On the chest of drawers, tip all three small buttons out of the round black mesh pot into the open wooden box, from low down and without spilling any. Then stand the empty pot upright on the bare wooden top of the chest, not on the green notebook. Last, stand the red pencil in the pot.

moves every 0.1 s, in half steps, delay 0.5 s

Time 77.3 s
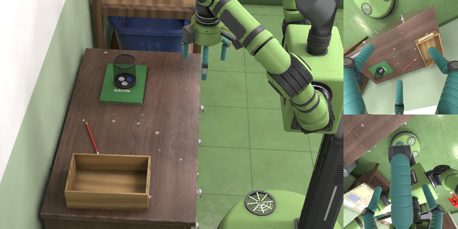C544 R549730621499600500507500600102e596708658 L531742546500600499494499400102e578719508

hold
L499500502
L495504507502498501500
L491508516504496501500
L484516528509492501500
L477522540512490503500
L471528553515484503500
L466532564521480502500
L461538578526476501500
L459542588530474499500
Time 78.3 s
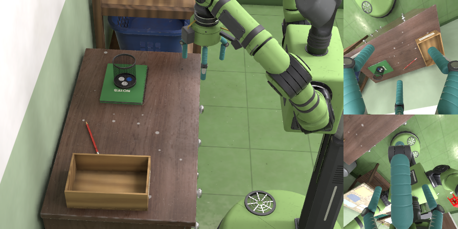C544 R549730621499600500507500600102e596708658 L530743547500600501495501400102e578720508

L458546600534468497500
L460548611539464493500
L462548619541460489500e465518515
L465548626546456483500e464520517
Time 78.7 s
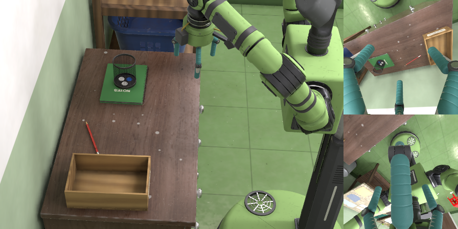C544 R549730621499600500507500600102e596708658 L524748557498599511505511401102e574721509

L464546630549450478500
L467544633554446471500
L470540632556442463500
L472536629557440456500
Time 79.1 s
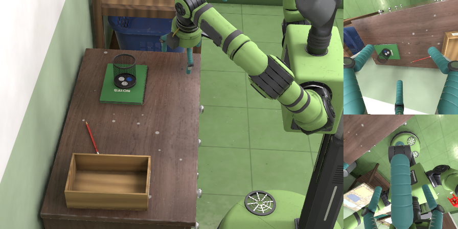C544 R549730621499600500507500600102e596708658 L517756576496595531525531408102e568724512

L472532626557438449500
L470530618558438443500
L470530608560436437500e454552517
L467530594559434431500e457556514
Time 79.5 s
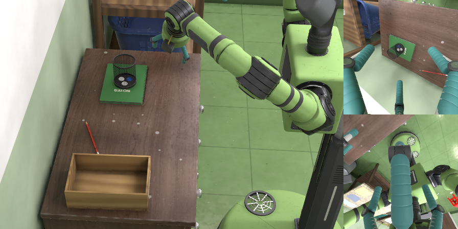C544 R549730621499600500507500600102e596708658 L511765599496582556557549433102e561728516

L465530583560434427500
L463532569558436426500
L460536555556436425500
L460542541555438424500
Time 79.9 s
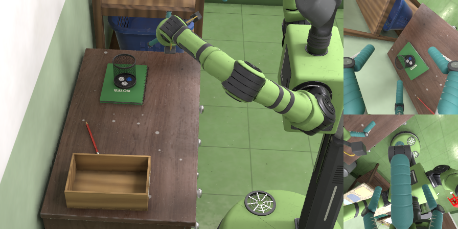C544 R549730621499600500507500600102e596708658 L506771622493560580589540478102e553734520

L460548526555438424500e469560517
L459554513554440425500e472560517
L464558502550442430500e476556517
L470562494548446433500e480552518
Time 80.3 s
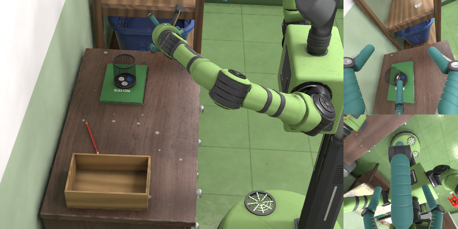C544 R549730621499600500507500600102e596709658 L499776636479535591597495524102e546744524

L475564487545448438500e483550518
L481564482541450443500e486548517
L486564478537454450500e488544514
L489562473533456455500e490542515
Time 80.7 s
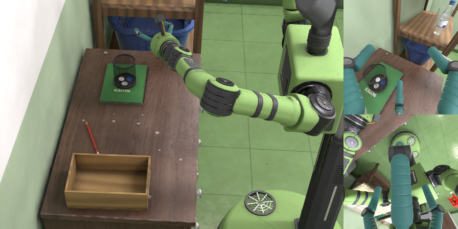C544 R549730621499600500507500600102e596708658 L491785641457520588567442546102e540754527

L495558472529460462500e492536512
L499554473525464466500e494532513
L501546477521468473500e495530511
L502540479517474478500e497522512
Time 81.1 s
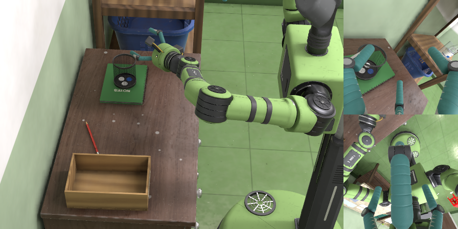C544 R549730621499600500507500600102e596708658 L487796639437517576524412540102e537763530

L502530482514480483500
L503524485509484487500
L501514491506490492500
L501506496
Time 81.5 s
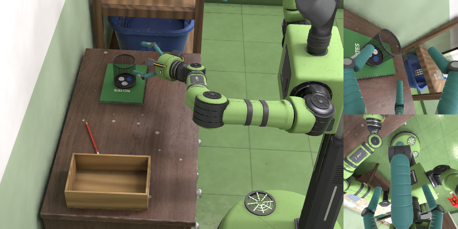C544 R549730621499600500507500600102e596708658 L486807633425522562493403525102e535770532

hold
hold
L498502503500500500500
L494502505
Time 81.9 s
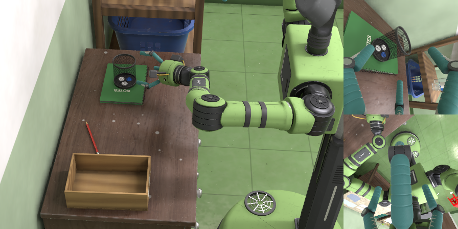C544 R549730621499600500507500600102e596708658 L487812630420525554480403515102e535774534

L488504511
L481506514
L474508516
L470510519
L467510523
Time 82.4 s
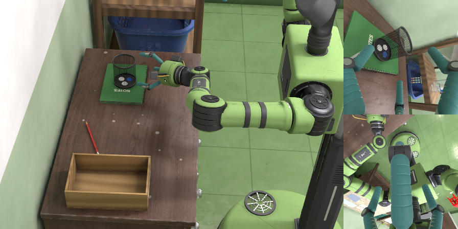C544 R549730621499600500507500600102e596708658 L486813630419525553479403514102e535775534

L464510524e499508533
L463512523e500506532
L463514523
L461514525
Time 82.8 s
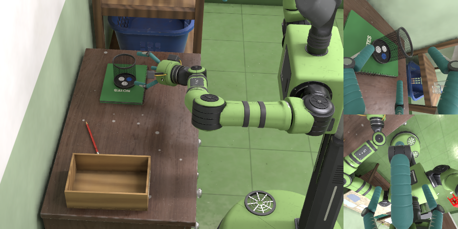C544 R549730621499600500507500600102e596708658 L483814632419525553479403514102e535776536

L460512523
L461510525
L465510522
L472510520
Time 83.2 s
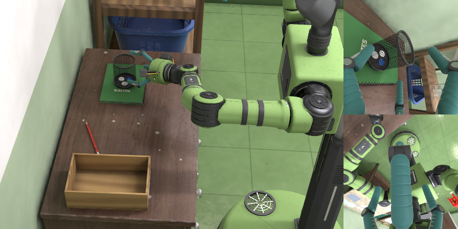C544 R549730621499600500507500600102e596708658 L477816636419525553479403514102e535777541

L477508516
L480506511
L487506508
hold
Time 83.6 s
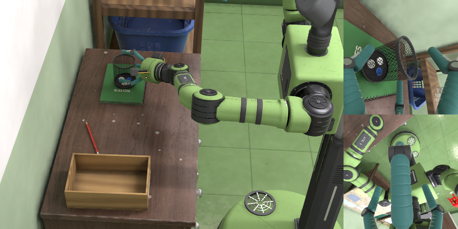C544 R549730621499600500507500600102e596709658 L470818641419525553479403514102e535780547

L498502503
hold
L500500500
hold
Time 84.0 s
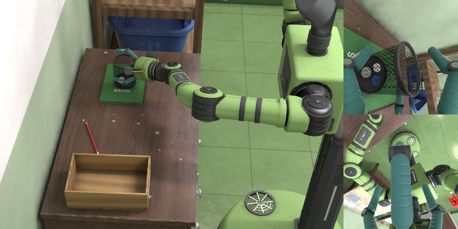C544 R549730621499600500507500600102e596709658 L465820644419525553479403514102e535783552

L500500500500500500492
hold
hold
L500500500
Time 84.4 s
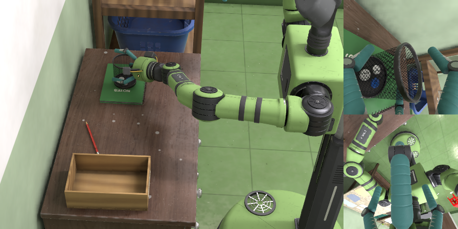C544 R549730621499600500507500600102e596709658 L464820645419525553479403514102e536783553

L500500500500500500492
hold
hold
hold
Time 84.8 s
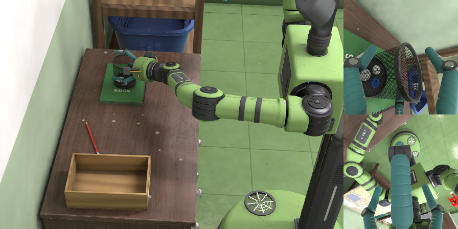C544 R549730621499600500507500600102e596709658 L464820645419525553479403514094e536783553

L500500500500500500504
hold
hold
hold
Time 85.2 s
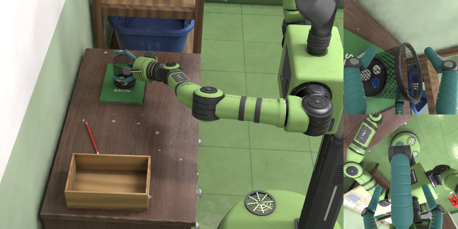C544 R549730621499600500507500600102e596709658 L464820645419525553479403514093e536783553

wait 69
L501488498
L502476497
L502460494502498501500
L503456492
L501454491e498464492
L501456488e499462487
L499460480e499462480
L498462467500498500500
L498464450500496500500
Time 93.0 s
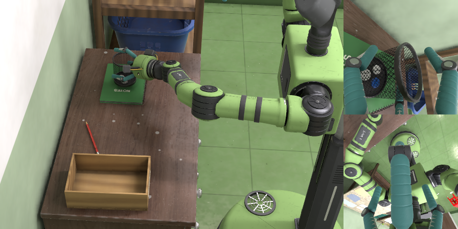C544 R549730621499600500507500600102e596709658 L464817644419525553479403514093e535781552

L495464436500494500500
L492468427500492500500
L488470422500492500500
L488478422500492500500
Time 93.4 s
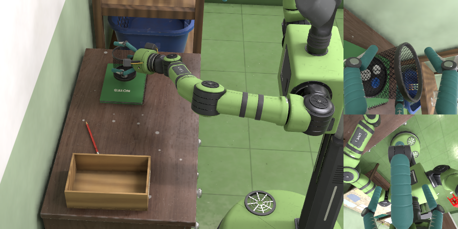C544 R549730621499600500507500600102e596708658 L464808641419525553479403514093e535773548

L488484422500492500500e508480442
L492492419498490499500
L494492413498490499500
L496490407498490499500
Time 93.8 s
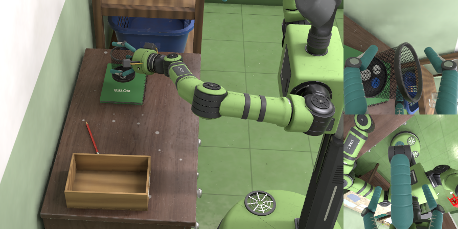C544 R549730621499600500507500600102e596708658 L464803632417525550479403513093e535769540

L492490402497490501500
L490490398497490501500
L489492396496490499500e526484433
L487490394496492499500e530482435
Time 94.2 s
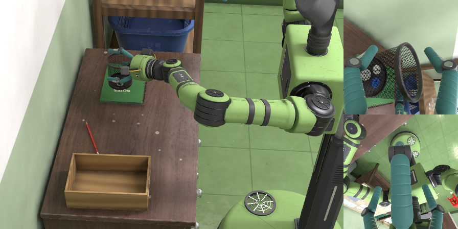C544 R549730621499600500507500600102e596709658 L462800617415525546479403512093e537766529

L486488393494492501500
L483492394494490501500
L483494394493490500500
L483496401493492500500
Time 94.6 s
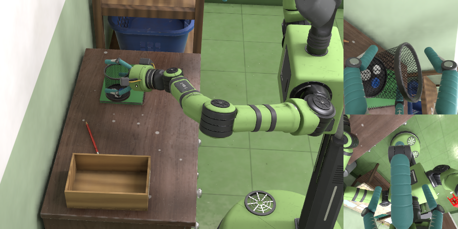C544 R549730621499600500507500600102e596709658 L460798597412526539477403512093e541764513

L486498408492492502500
L489500413492494502500e530496460
L491498414492494502500e530494463
L493498418490496500500e531490465
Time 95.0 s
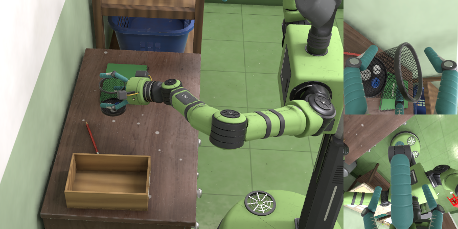C544 R549730621499600500507500600102e596709658 L458796580410526534477404514093e546762504

L494500423490496500500
L496500432487498501500
L495504436484500501500
L496504442479502503500
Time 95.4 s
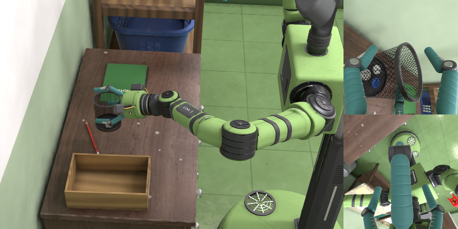C544 R549730621499600500507500600102e596709658 L456796563408527528477404517093e551762495

L496504442476502503500e523504477
L496504446473504504500e520510477
L496506449472506505500e520514477
L496506453472506505500e517510482
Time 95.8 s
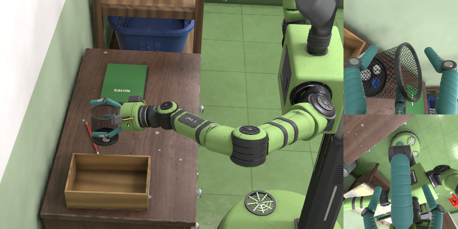C544 R549730621499600500507500600102e596708658 L455796549407529525477405523093e557761489

L496506456471506504500e516510484
L494506462471508504500e511510488
L494508467469508506500e508506491
L495508468471508504500e505508493
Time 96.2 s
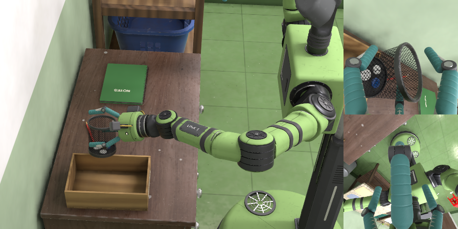C544 R549730621499600500507500600102e596708658 L454797538407530522479409536093e561761485

L496506471472508505500e507506493
L498504472473508504500e507504493
L500504476476508503500e506502495
L500502478479506503500e506502495
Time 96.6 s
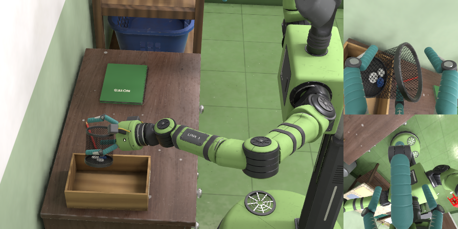C544 R549730621499600500507500600102e596709658 L453798530407531521484417553093e563763482

L499502480482506502500e505500496
L499502484483504503500e505500496
L498502489486504503500e501502498
Le501504498
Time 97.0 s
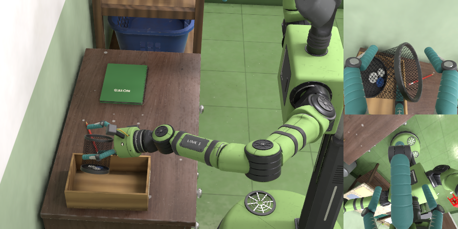C544 R549730621499600500507500600102e596709658 L452799525407532520489428568093e565765481

hold
hold
hold
hold
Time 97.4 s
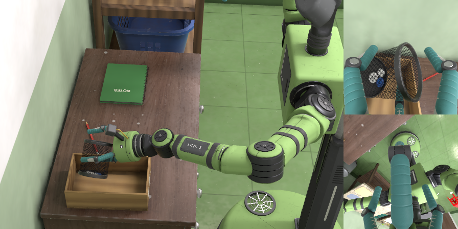C544 R549730621499600500507500600102e596709658 L452800521408533519493436577093e566765480

hold
hold
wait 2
L501500498497502501500
L499500497494502501500
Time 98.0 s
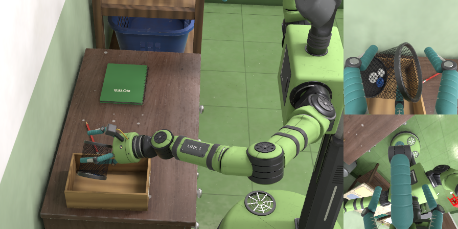C544 R549730621499600500507500600102e596709658 L452800521408533519494439579093e566765480

L501502496492504502500e501502498
L499504497490504500500
L499506497490504500500
L498506496489504502500
L498504496486504503500
L498506496485506504500
L499506497483506503500
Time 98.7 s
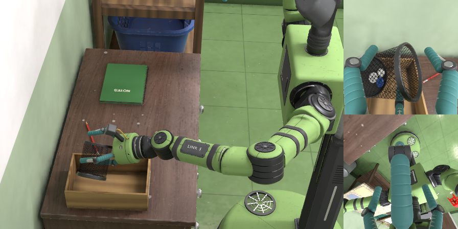C544 R549730621499600500507500600102e596709658 L452800520408533519496441581093e566765480

L501508496483506503500
L501508496483506503500
L501508498482506505500
L501510498481508504500
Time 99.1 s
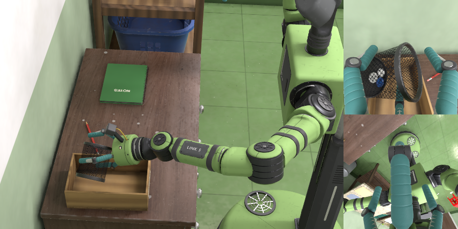C544 R549730621499600500507500600102e596708658 L451801520408534519498447585093e566765480

L501512498479508505500
L499512497478508504500
L501512498478508504500
L500512500478508504500
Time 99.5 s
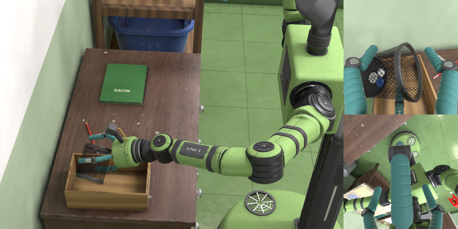C544 R549730621499600500507500600102e596708658 L451803519408534519503456590093e566765480

L500510500478508504500
L500512500477508506500
L500512500475508505500
L500512500475508505500
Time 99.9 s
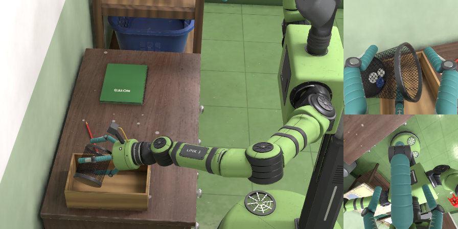C544 R549730621499600500507500600102e596708658 L451805519408534520508468594093e565766480

L501510503475510505500
L499510504478510504500
L500512507478508504500e497510501
L500510507478508504500e498512499
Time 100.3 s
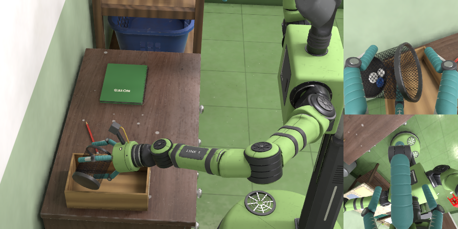C544 R549730621499600500507500600102e596708658 L451807519408534520514482597093e565766480

L502510508479508505500e499514497
L503510507479508505500e498510499
L503512507482506505500
L501512506483506503500
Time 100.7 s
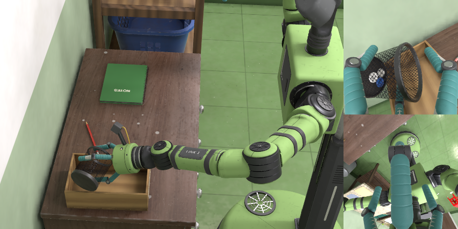C544 R549730621499600500507500600102e596708658 L451809519408534520520497598093e564766481

L500510507483506503500
L500512507481508504500
L500510507478508504500
L501510506477508506500
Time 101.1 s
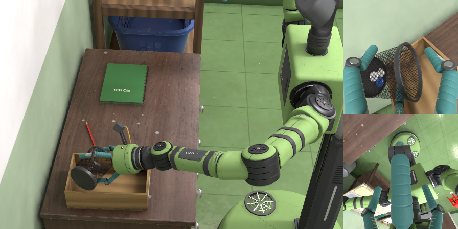C544 R549730621499600500507500600102e596708658 L451811520408534520525513596093e564769481

L499508504475510505500e496506502
L499508504472510505500
L498504503472510505500
L498502506471510507500
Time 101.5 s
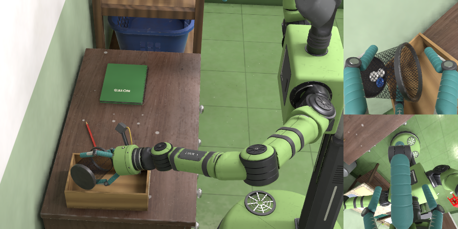C544 R549730621499600500507500600102e596708658 L451814522408534520529524593093e563769482

L499502504471510507500e496502502
L499504504472510505500
L499506504475510505500
L501508503477510506500e496506502
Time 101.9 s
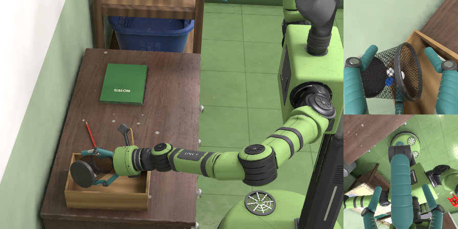C544 R549730621499600500507500600102e596709658 L451815522408535520533537587093e562770482

L501508503478508504500e498514499
L499508502478508504500e497510501
L499506502479508505500
L499506504479508505500
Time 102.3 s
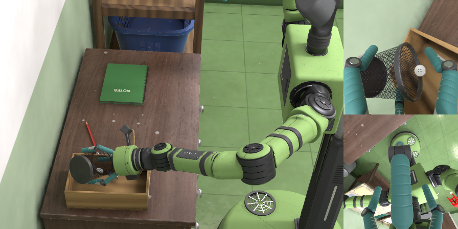C544 R549730621499600500507500600102e596708658 L451816523408535519536555575093e561769483

L502506504481508504500
L499502504481506504500e499500502
L499498502482506505500
L499498502483506503500
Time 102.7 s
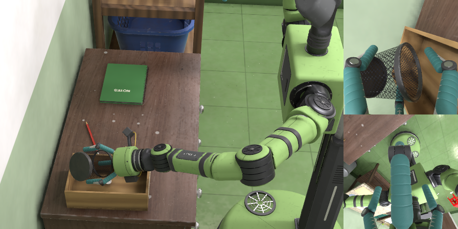C544 R549730621499600500507500600102e596708658 L451817524408535519538565566093e561771483

L499498502483506503500
L499498502486506503500
L499500502488504504500
L500500500489504502500
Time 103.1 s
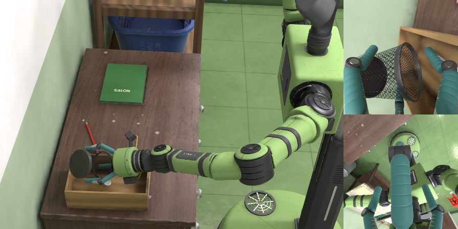C544 R549730621499600500507500600102e596708658 L451818525408535519540574555093e560771483

L500500500492504502500
L500498500494502501500
hold
hold
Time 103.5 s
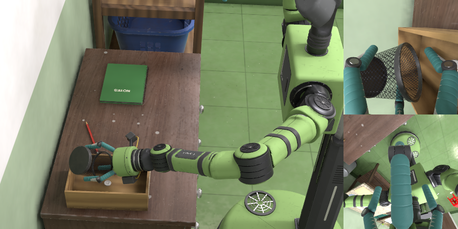C544 R549730621499600500507500600102e596709658 L451818525408535519540580545093e560770484

L500500500
hold
hold
hold
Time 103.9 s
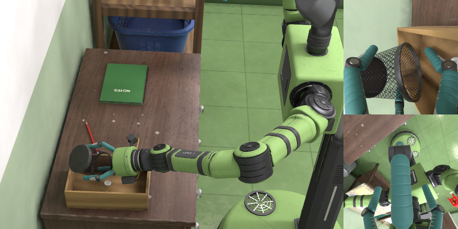C544 R549730621499600500507500600102e596709658 L451818525408535520540583540093e560770484

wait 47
L500498500506498499500
L501496498511496498500
L501492498517494497500
L501490498521494495500
L501488498526490494500
L502486497531488494500
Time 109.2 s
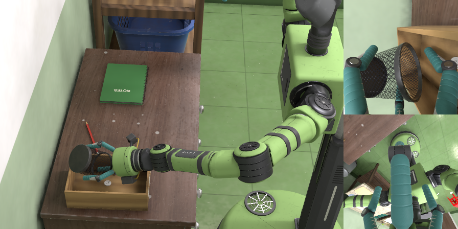C544 R549730621499600500507500600102e596709658 L450818525408535519540582540093e559770484

L502484497535486495500
L503482495537486492500
L503480495540486491500
L503478495542486492500
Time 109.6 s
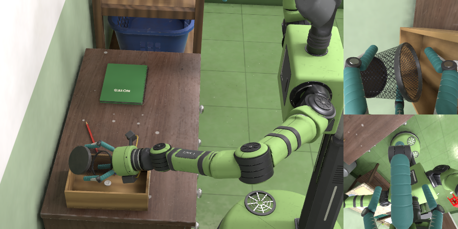C544 R549730621499600500507500600102e596709658 L451817525408535520540577550093e560770484

L504476498542484492500
L506474499543484491500
L507470500543486491500
L511468502542486492500
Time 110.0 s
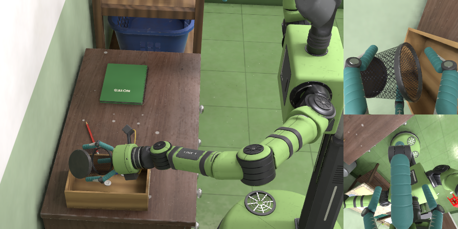C544 R549730621499600500507500600102e596709658 L451814524408535520538559571093e562770482

L513466502540488491500
L513468502540490491500
L512470501537490492500
L513474502537492492500
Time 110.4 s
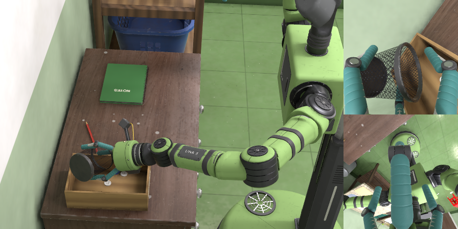C544 R549730621499600500507500600102e596709658 L452810523408535520533538586093e563770481

L514474507534492492500
L513474509533494494500
L514478515529494493500
L514482515526496494500
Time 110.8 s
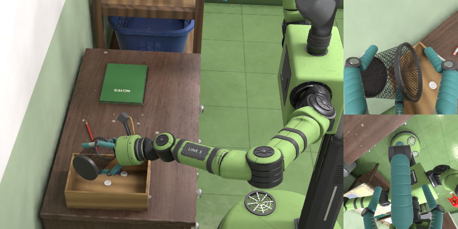C544 R549730621499600500507500600102e596709658 L454804523409534522528513595093e566768479

L513484516523498494500
L511486515521498495500
L509488511517498497500
L508490506514498497500
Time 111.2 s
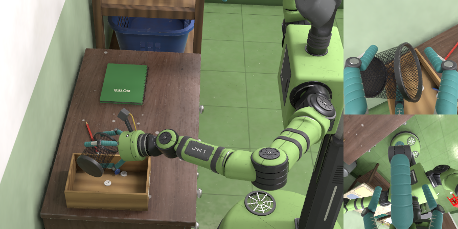C544 R549730621499600500507500600102e596709658 L456800525409534525523490597093e568768477

L505496503
L503498502
hold
hold
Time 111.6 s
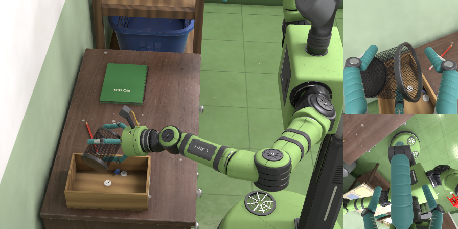C544 R549730621499600500507500600102e596709658 L459797527410533528521476595093e570768477

hold
hold
hold
hold
hold
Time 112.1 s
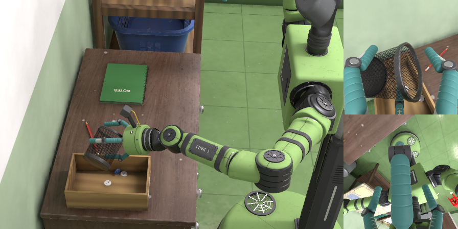C544 R549730621499600500507500600102e596709658 L459796528410533529520471594093e571768476

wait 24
L502500504504500501500
L504500508507500500500
L508500513511500498500
L510498514515500496500
L510498517518500495500
L512498518521498495500
L514500522523500494500
L516498523524500493500
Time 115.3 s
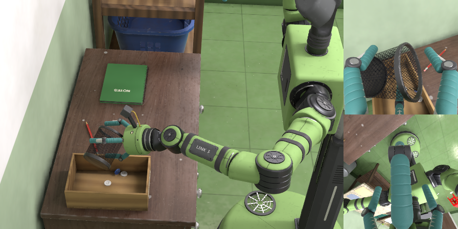C544 R549730621499600500507500600102e596709658 L460796529410532530520468593093e571769476

L518498527527500492500
L520498531527500492500
L522498535528502490500
L524498536530504489500
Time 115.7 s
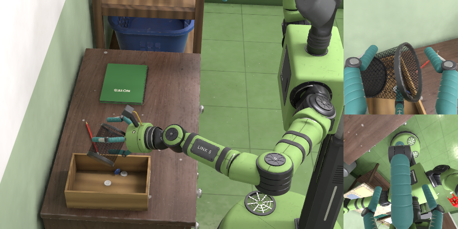C544 R549730621499600500507500600102e596709658 L462796532411531533518457588093e571770475

L526498537530504489500
L526500537528504488500
L525498539528504488500
L523498540529504486500
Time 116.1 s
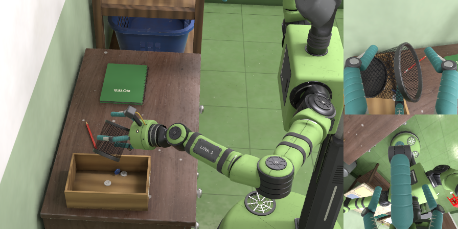C544 R549730621499600500507500600102e596709658 L465796537412529538515442580093e572772475

L527500545527506485500
L529502549527506485500
L531502550526508484500
L529502549526508484500
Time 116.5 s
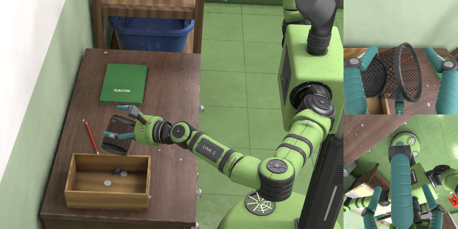C544 R549730621499600500507500600102e596709658 L469795543415528545512427567093e572774474

L531504550526510484500
L533508551527510482500
L534512553524510483500
L533516551522510481500
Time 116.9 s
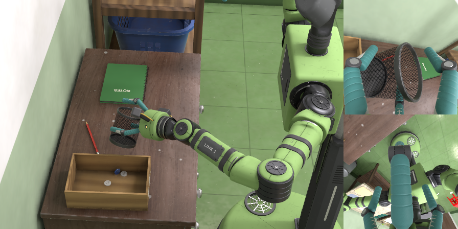C544 R549730621499600500507500600102e596709658 L474796551420527553507415553093e572775474

L531520550520512482500
L531522548518512484500
L531522548515512486500
L532524546511510488500
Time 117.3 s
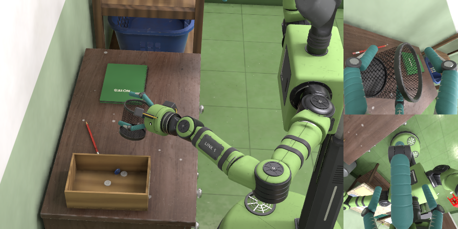C544 R549730621499600500507500600102e596709658 L481797562427526563498407536093e570777475

L527526542508510491500
L525530539507508493500
L523536533505508493500
L523544530503508495500
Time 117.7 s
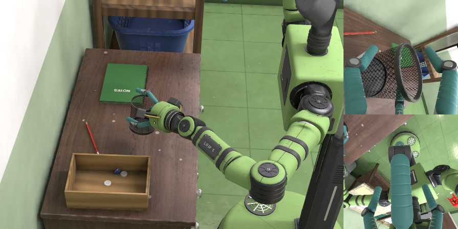C544 R549730621499600500507500600102e596709658 L486801571434525571491404526093e568780476

L519550522502506497500
L513552516502504497500
L506552509501502498500
L502550504
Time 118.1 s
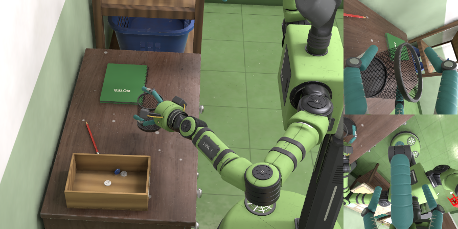C544 R549730621499600500507500600102e596709658 L490805577439525575487403522093e566783478

L500544500
L498534499
L498520499
hold
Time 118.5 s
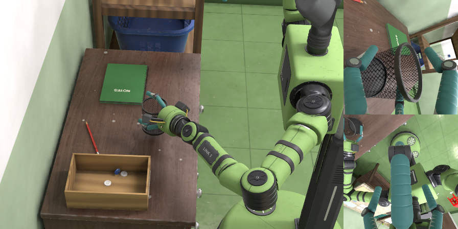C544 R549730621499600500507500600102e596709658 L493814581442525578485403521093e565790479

L500502500
hold
hold
hold
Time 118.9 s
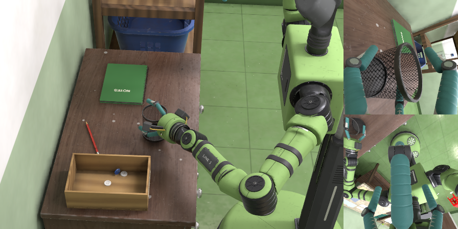C544 R549730621499600500507500600102e596709658 L493822581443525578486403521093e565795480

hold
hold
L502502501
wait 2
L499500502
L499502502
hold
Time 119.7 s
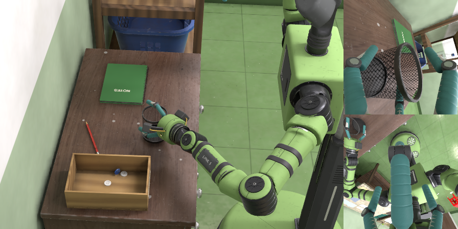C544 R549730621499600500507500600102e596709658 L493823581442525578486403521093e565796480

hold
L503500499
hold
L502500501
hold
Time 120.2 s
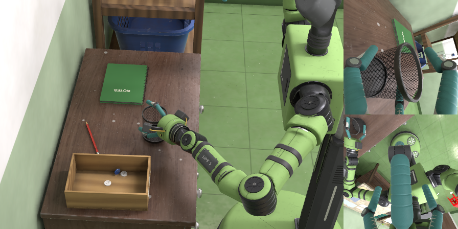C544 R549730621499600500507500600102e596709658 L493823582442525578486403521093e565797481

L501502503
hold
L502502501
hold
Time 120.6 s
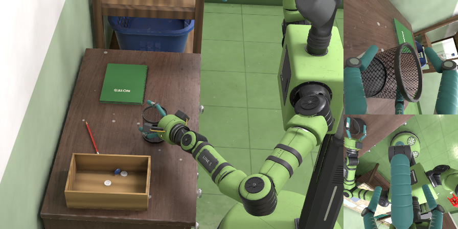C544 R549730621499600500507500600102e596709658 L493823582442525578486403521093e566797481

L503500499
L503500499501500498500
L500502500
hold
hold
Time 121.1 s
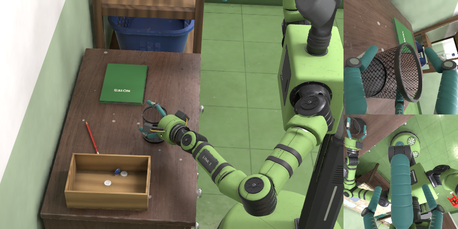C544 R549730621499600500507500600102e596709658 L493824582442525578486403521093e565798481

hold
hold
L500502500
hold
hold
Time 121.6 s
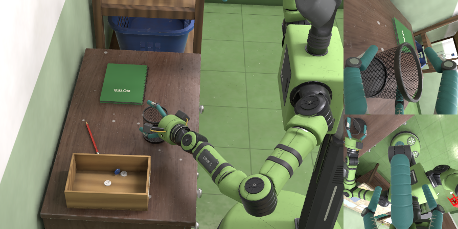C544 R549730621499600500507500600102e596709658 L494824582443525578485403521093e566798481

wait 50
L500502500500500500514
hold
hold
hold
hold
hold
hold
L505498493
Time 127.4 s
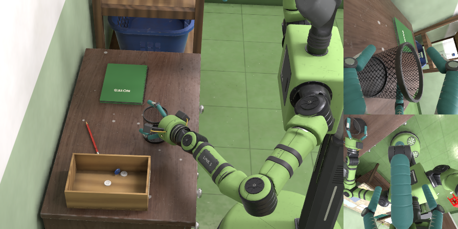C544 R549730621499600500507500600102e596709658 L494824582442526578485403521102e566798481

L509498487
L517496475
L521494469
L524490468
L523484470
L520480475501500498500
L515476479
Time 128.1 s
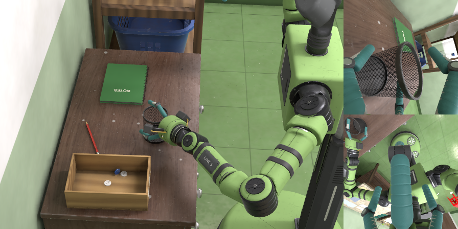C544 R549730621499600500507500600102e596709658 L494824581443525578485403521102e567797480

L510470485498500499500
L507466490
L504462491497500498500
L503462492497500498500
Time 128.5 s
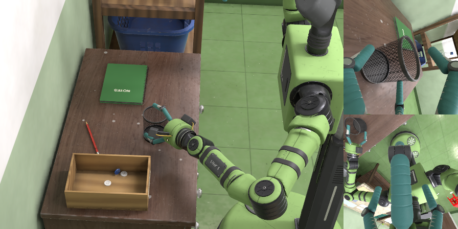C544 R549730621499600500507500600102e596709658 L498822576442525578485403521102e572794476

L502464497497500498500
L503470499
L502480501
L500490500498500499500
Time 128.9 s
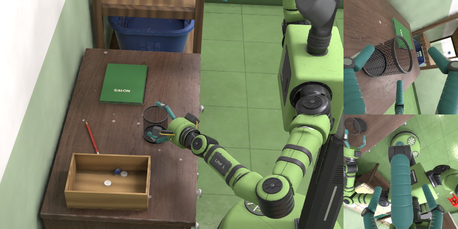C544 R549730621499600500507500600102e596709658 L501817572442526578485403521102e575789473

hold
L500500500
hold
hold
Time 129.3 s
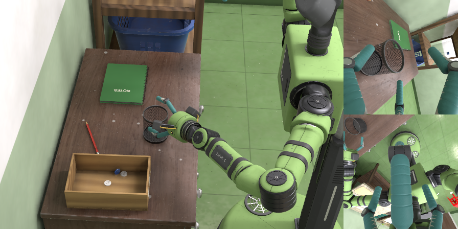C544 R549730621499600500507500600102e596709658 L501810572443528577483404523102e575782472

L498494499
L498486496497502498500
L496476495495502497500
L495470494493502495497
L493466493492502494500
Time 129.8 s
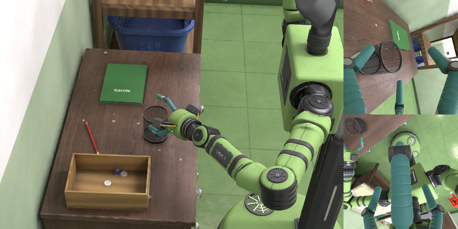C544 R549730621499600500507500600102e596709658 L501809572443529577483404523102e575780472

L490464493490500493496e497440512
L484462491488500492500e499456509
L481466492487500491497e495480507
L475472490487502491500
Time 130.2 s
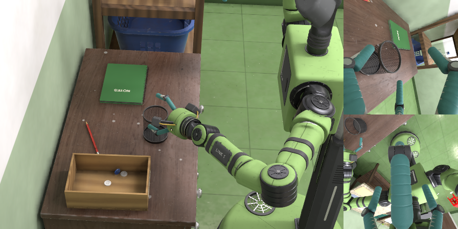C544 R549730621499600500507500600102e596709658 L501807571444531577482405525102e575776472

L473482489487502491494
L469494486485502490500
L462502484483500489492
L456510482482500488500
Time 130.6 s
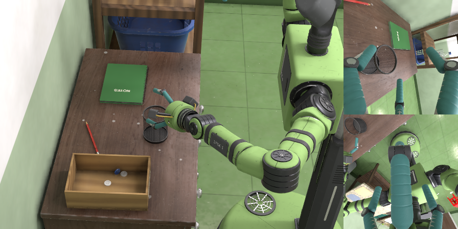C544 R549730621499600500507500600102e596708658 L499801570445537575478407530097e575765474

L449512482480498486490
L445514482480498486500
L443514480479498488489
L441518479479500488500e456484543
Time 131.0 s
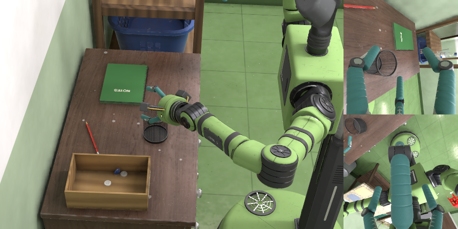C544 R549730621499600500507500600102e596709658 L495797568449547572473411538087e572763476

L439520480479500488491e456484547
L437522486482498488500
L440524493483498489492
L443526498484500491500
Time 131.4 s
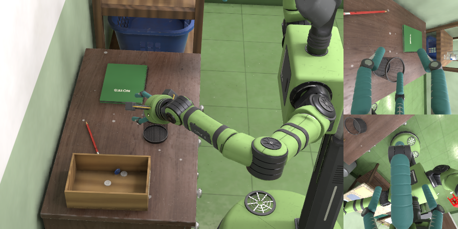C544 R549730621499600500507500600102e596709658 L486799564453559566466419548069e566761481

L447530500484500491492
L448534498486500493500
L448538498485502494495
L451542498486502495500
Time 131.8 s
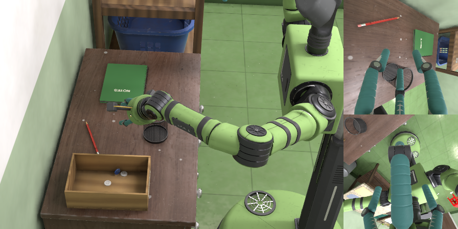C544 R549730621499600500507500600102e596708658 L475802561458570558460429558051e557759490

L454546500488502497497
L458546501491500496500
L464546502491500496500
L472542502492500497500e474524552
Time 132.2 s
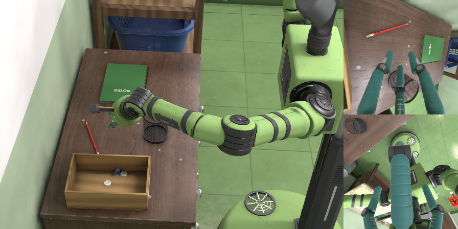C544 R549730621499600500507500600102e596708658 L465808561463578551456437564034e549761500

L477542501494500498500e480522544
L483540500496500499500
L487538501497500498500
L492534502
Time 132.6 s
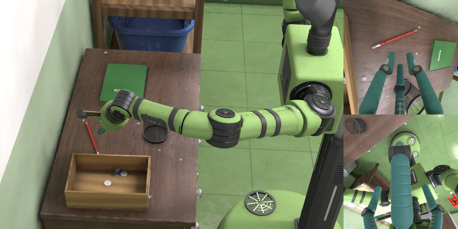C544 R549730621499600500507500600102e596708658 L456816560466583545455444570026e542766511

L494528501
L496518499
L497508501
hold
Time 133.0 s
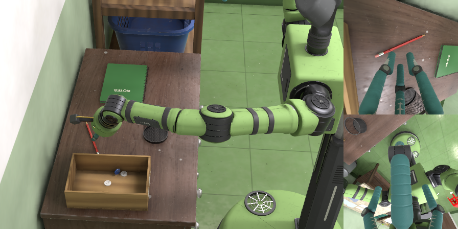C544 R549730621499600500507500600102e596708658 L452823561468585542454448572026e538770519

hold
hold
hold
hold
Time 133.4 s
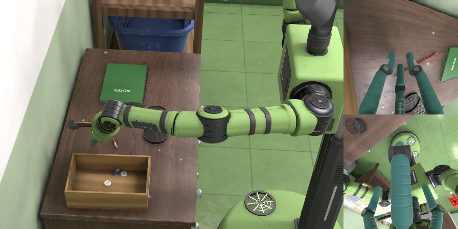C544 R549730621499600500507500600102e596708658 L451829561469586541454449572026e537774522

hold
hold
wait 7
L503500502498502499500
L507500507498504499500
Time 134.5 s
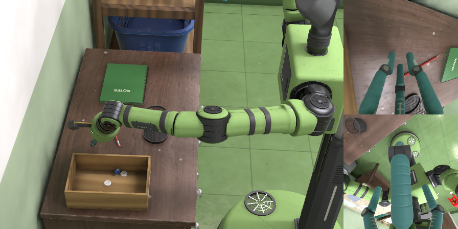C544 R549730621499600500507500600102e596708658 L451829561469586541454449572026e537774522

L513500513499506497500
L516500516499508497500
L519500518499510497500
L521500519498510496500
L524500521498512496500
L527500521498512496500
L527500521498512496500
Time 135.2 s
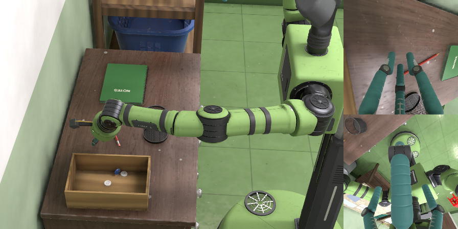C544 R549730621499600500507500600102e596708658 L452829563471586542456450574026e537774522

L525500520499512497500
L523502520499512497500
L523502520498512499500
L521504519498510499500e501492498
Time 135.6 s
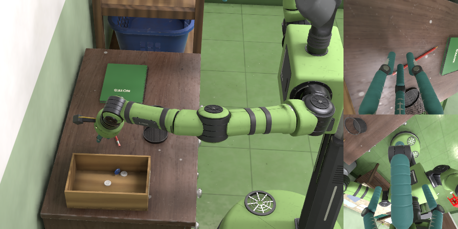C544 R549730621499600500507500600102e596708658 L456829566475587542459451577026e537773522

L519504518500510500500e502490497
L517510514501508498500
L515516513500508500500
L513520509500506500500
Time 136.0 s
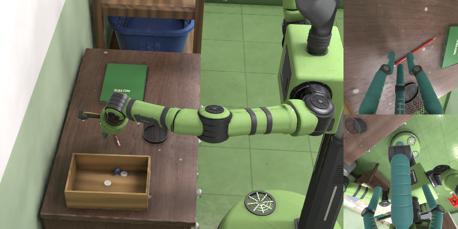C544 R549730621499600500507500600102e596708658 L460829570480588543464452580026e537772521

L510518507500504500500
hold
L501504503
hold
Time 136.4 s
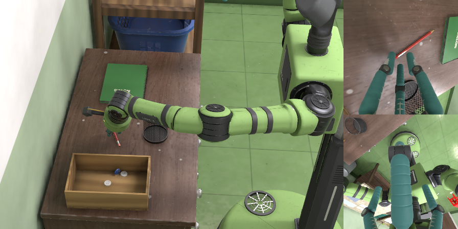C544 R549730621499600500507500600102e596708658 L464830573483588544469453583026e537771520

hold
hold
hold
L498502499
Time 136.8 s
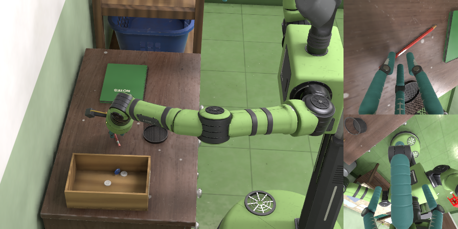C544 R549730621499600500507500600102e596708658 L465833574484588544471453583026e537772520

L498506499501502498500
L498510499
L500510500
L502510501
L502508501
L501506498
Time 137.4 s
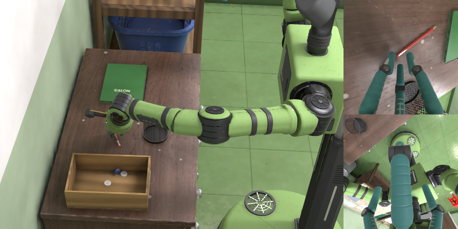C544 R549730621499600500507500600102e596708658 L465833574484588545471453583026e537773520

L499504497
hold
L500502500
L500502500
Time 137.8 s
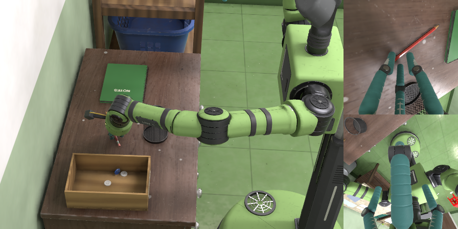C544 R549730621499600500507500600102e596708658 L465835574485588545471453583026e537774521

L502504501
hold
L500502500
hold
L499500502
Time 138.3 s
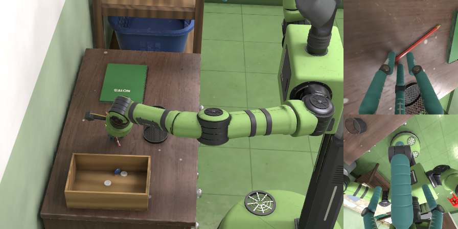C544 R549730621499600500507500600102e596708658 L465836574485588545471453583026e537774520

L499502502
hold
hold
L500504500
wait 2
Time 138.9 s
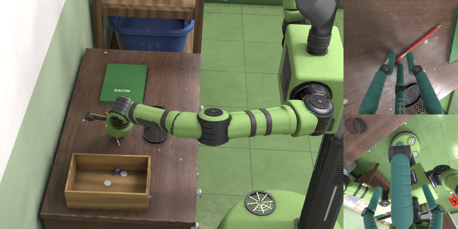C544 R549730621499600500507500600102e596708658 L465836574485588545471453583026e537775520

L499506497
L500500500
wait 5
L498502499500500500495
L498502499500500500491
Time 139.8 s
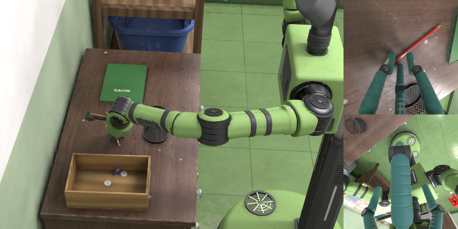C544 R549730621499600500507500600102e596708658 L465836574485588545471453583026e537775520

L500504500
hold
L499502502
hold
L499502502500500500492
hold
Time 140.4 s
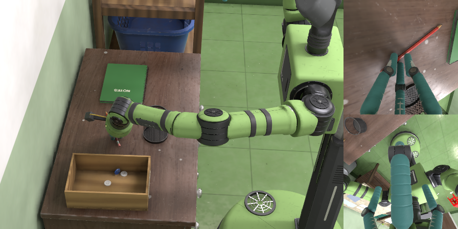C544 R549730621499600500507500600102e596708658 L465837574485588545472453583017e537775520

hold
hold
hold
hold
hold
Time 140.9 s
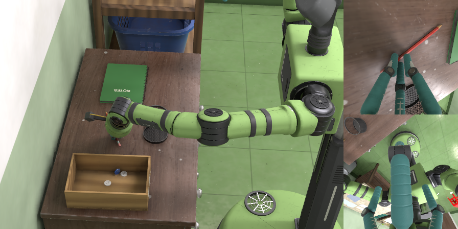C544 R549730621499600500507500600102e596708658 L465837574485588545471453583010e537775521

hold
L499498497
L499494497
L499488497
L501480498
L501474498
L504468498
L503466499
L501466498
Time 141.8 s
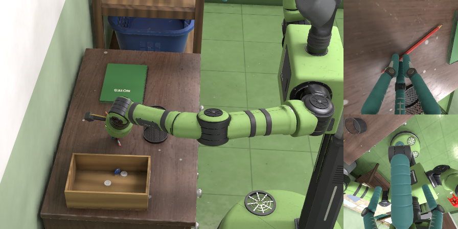C544 R549730621499600500507500600102e596708658 L465836574485588545471453583010e537775520

L500468500
L500470500
L500472500
L500474500
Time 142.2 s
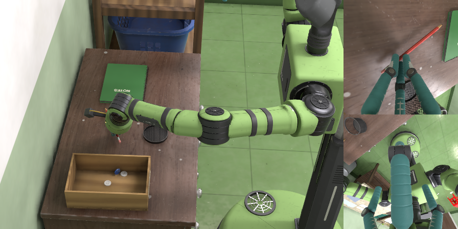C544 R549730621499600500507500600102e596708658 L465831574485588545472453583010e538772519

L500478500
L500484500
hold
hold
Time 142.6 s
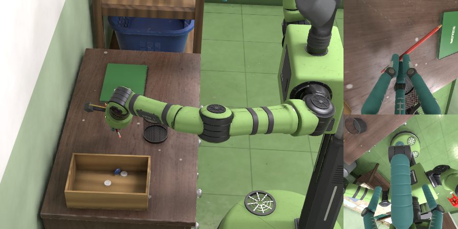C544 R549730621499600500507500600102e596708658 L465826574485588545471453583010e538770519

hold
L500496500498500499500
L501492498496500499500
L502482497494500498500
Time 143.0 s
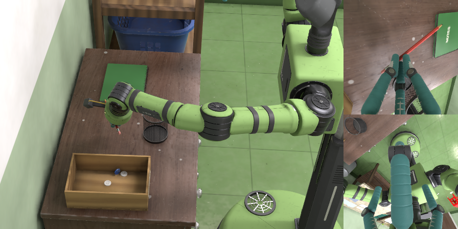C544 R549730621499600500507500600102e596708658 L465822573485588545471453583010e538769519

L505474496491500496500e504474515
L509462494486498495500
L515456493485498494500
L520448489480500494500
L523444484478500493500
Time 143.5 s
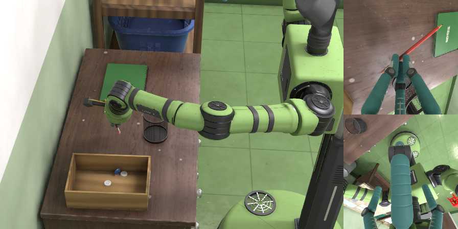C544 R549730621499600500507500600102e596708658 L465821573485589544471454584010e538768520

L527438482477500491500
L534436482475500490500
L543436483471500490500
L548438482471500490500e515448525
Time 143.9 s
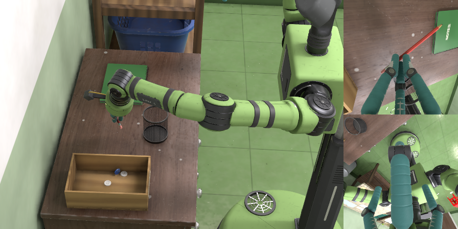C544 R549730621499600500507500600102e596708658 L467814572488592536469462587010e538763523

L551442482469500489500
L555444480469500489500
L558448479467500487500
L557452476467500487500
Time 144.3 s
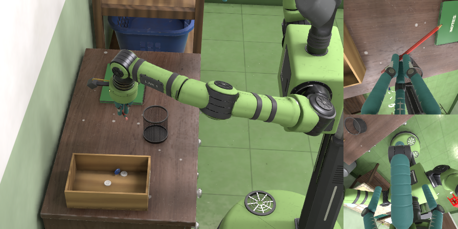C544 R549730621499600500507500600102e596708658 L473803569493597522468477592010e540756526

L559458477467500487500
L558464479469500489500e520464516
L555470484469500489500e518468520
L550476488469500489500
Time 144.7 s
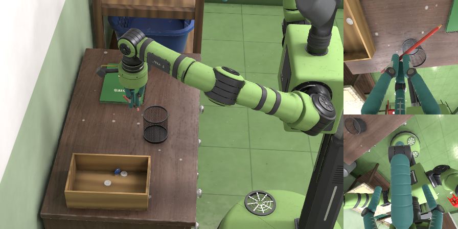C544 R549730621499600500507500600102e596708658 L482793565499600503467497594010e543747530

L542482495471500490500
L534486499472500491500
L527492504475500490500
L521496505475498490500
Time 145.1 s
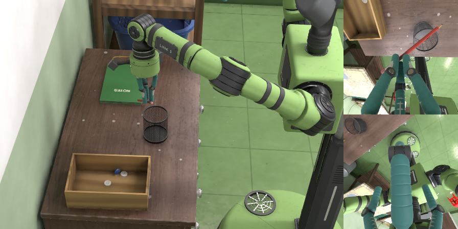C544 R549730621499600500507500600102e596708658 L493785561506598484467517593010e546740532

L514500507477498491500e502502547
L509500508480500494500e505496552
L506502509485500494500e509494550
L504502508488500497500e508498542
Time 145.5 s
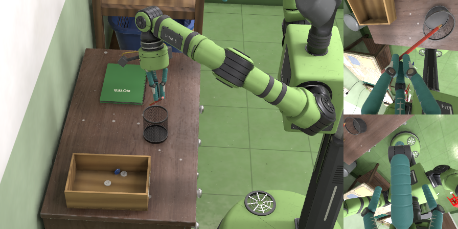C544 R549730621499600500507500600102e596708658 L500782561512593466469536588010e548737537

L501502506491500496500e506502533
L501500503
hold
L500502500
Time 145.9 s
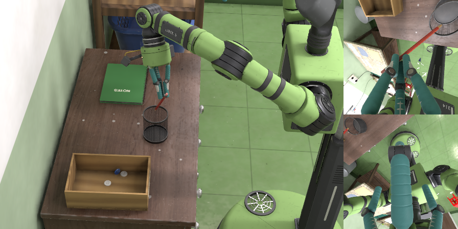C544 R549730621499600500507500600102e596708658 L503782562517586453471550581010e549736547

hold
hold
L500502500
L499504502
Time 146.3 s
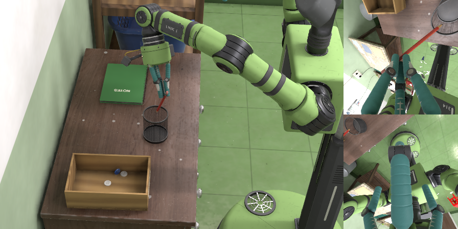C544 R549730621499600500507500600102e596708658 L503782563519584449472554579010e549737551

L499508502
L499512504
L498518506
L497522508
L497526508
L499528509
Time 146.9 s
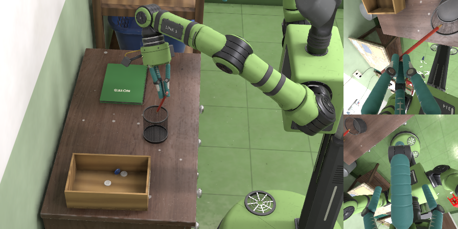C544 R549730621499600500507500600102e596708658 L503782563519584449472554579010e549737551

L498532511
L497534512
L495536511
L493538510
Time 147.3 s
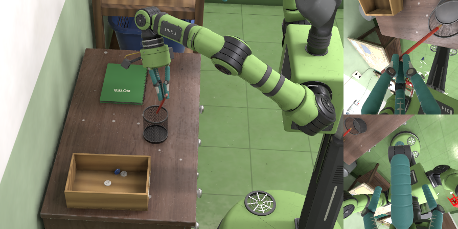C544 R549730621499600500507500600102e596708658 L503786564519584449472554579010e548738552

L492538509
L494538508
L494536508
L496534509
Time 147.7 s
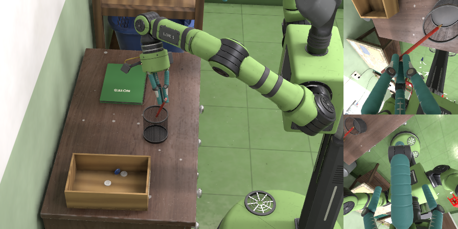C544 R549730621499600500507500600102e596708658 L502791566519584449472554579010e547740552

L497532512
L498528513
L499528512
L498526506
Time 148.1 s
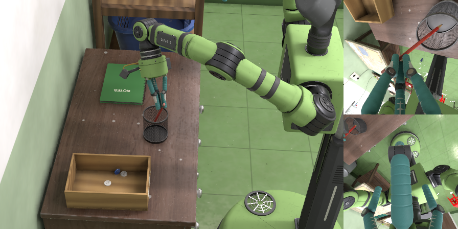C544 R549730621499600500507500600102e596708658 L501798567519584449472554579010e545744553

L497522505
L498518503
L498512503
L499508502
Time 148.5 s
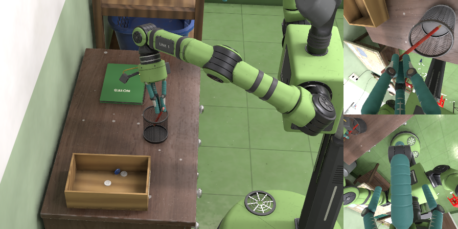C544 R549730621499600500507500600102e596708658 L500804569519584449472554579010e544747554

hold
L500502500
hold
L500500500498500499500
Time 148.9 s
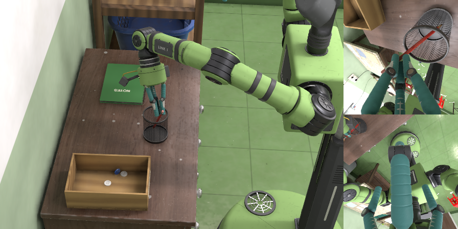C544 R549730621499600500507500600102e596708658 L500808570519584449472554579010e543750555

L500500500
hold
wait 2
L500502500499500502508
hold
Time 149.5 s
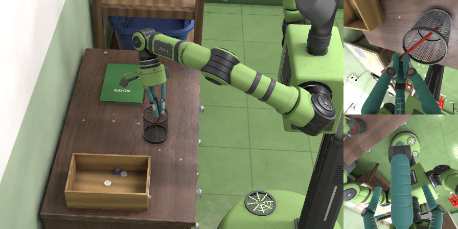C544 R549730621499600500507500600102e596708658 L500809570519584449472554579010e542750555

L500502500
hold
L500500500500500500513
hold
hold
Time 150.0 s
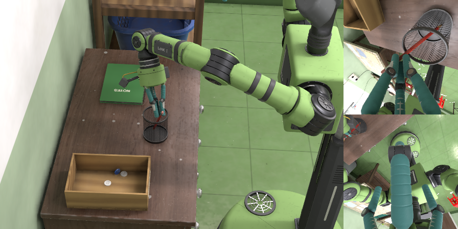C544 R549730621499600500507500600102e596708658 L500809570519584449472555579011e542751556

hold
hold
hold
hold
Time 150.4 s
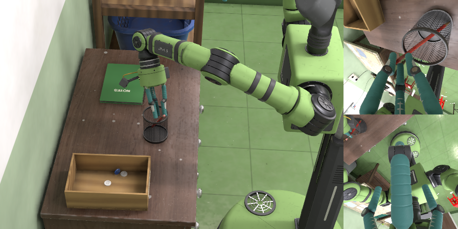C544 R549730621499600500507500600102e596708658 L500809570518584448472555579029e542751556

L499498502503500499500
L498494503504500501500
L496488509506500502500
L495482514508500503500
L496474519509500504500
L495468521511500505500
L494464523514500505500
L494462523515500506509
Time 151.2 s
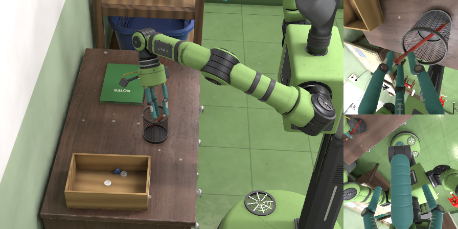C544 R549730621499600500507500600102e596708658 L500809571519584449472554579031e542751556

L494462523518502505500
L496460524519502508521e512472493
L497460525520500506500
L500460524520500506519
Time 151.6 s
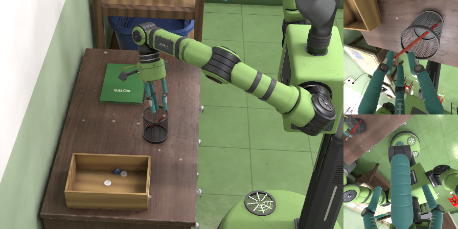C544 R549730621499600500507500600102e596708658 L499805574517587454470549582031e543749556

L500460524520500506500
L501458520520500509518
L502460518519500508500
L503462517520500506516
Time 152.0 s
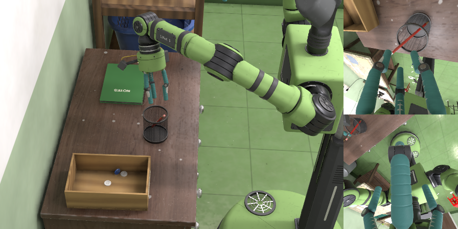C544 R549730621499600500507500600102e596708658 L498798578513592463469539587051e545746555

L504466515518500505500
L504466512518500505510e514474476
L505470511515500506500e516476477
L507472507514500505500
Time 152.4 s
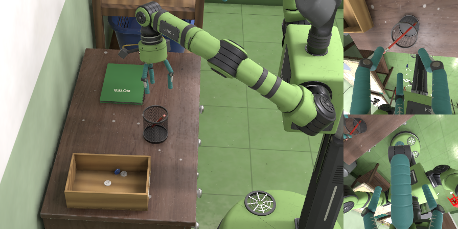C544 R549730621499600500507500600102e596708658 L498790582509596475468526591080e547741552

L507476505512500503500
L506478502509500504500
L504484498508500503500
L503490499
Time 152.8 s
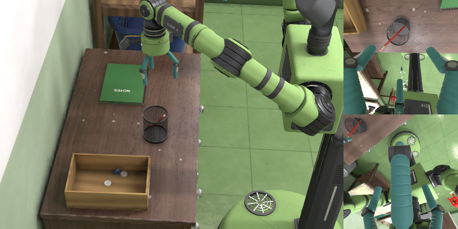C544 R549730621499600500507500600102e596708658 L499783585504599488467513594102e549736547

hold
L500498500502500501500
hold
hold
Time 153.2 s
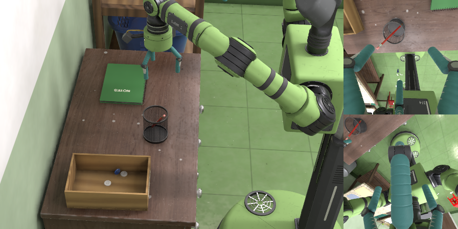C544 R549730621499600500507500600102e596708658 L500779586502600494467506594102e551734544

hold
hold
hold
hold
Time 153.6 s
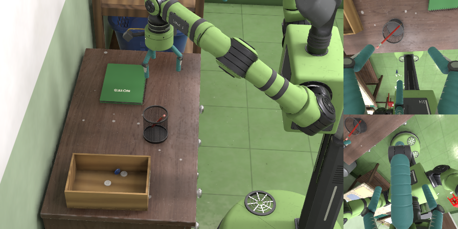C544 R549730621499600500507500600102e596708658 L500777586501600497467503594102e551733543

hold
hold
hold
hold
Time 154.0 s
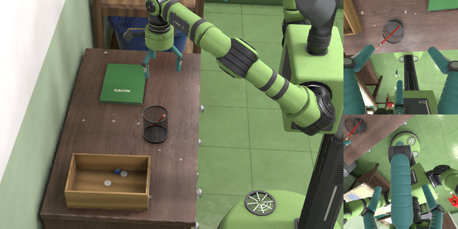C544 R549730621499600500507500600102e596708658 L500777586500600497467503594102e551733542

hold
hold
hold
hold
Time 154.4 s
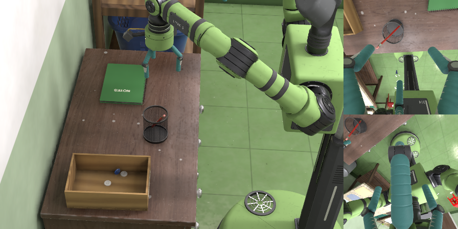C544 R549730621499600500507500600102e596708658 L500777586500600497467503594102e551733542

hold
hold
hold
hold
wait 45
done
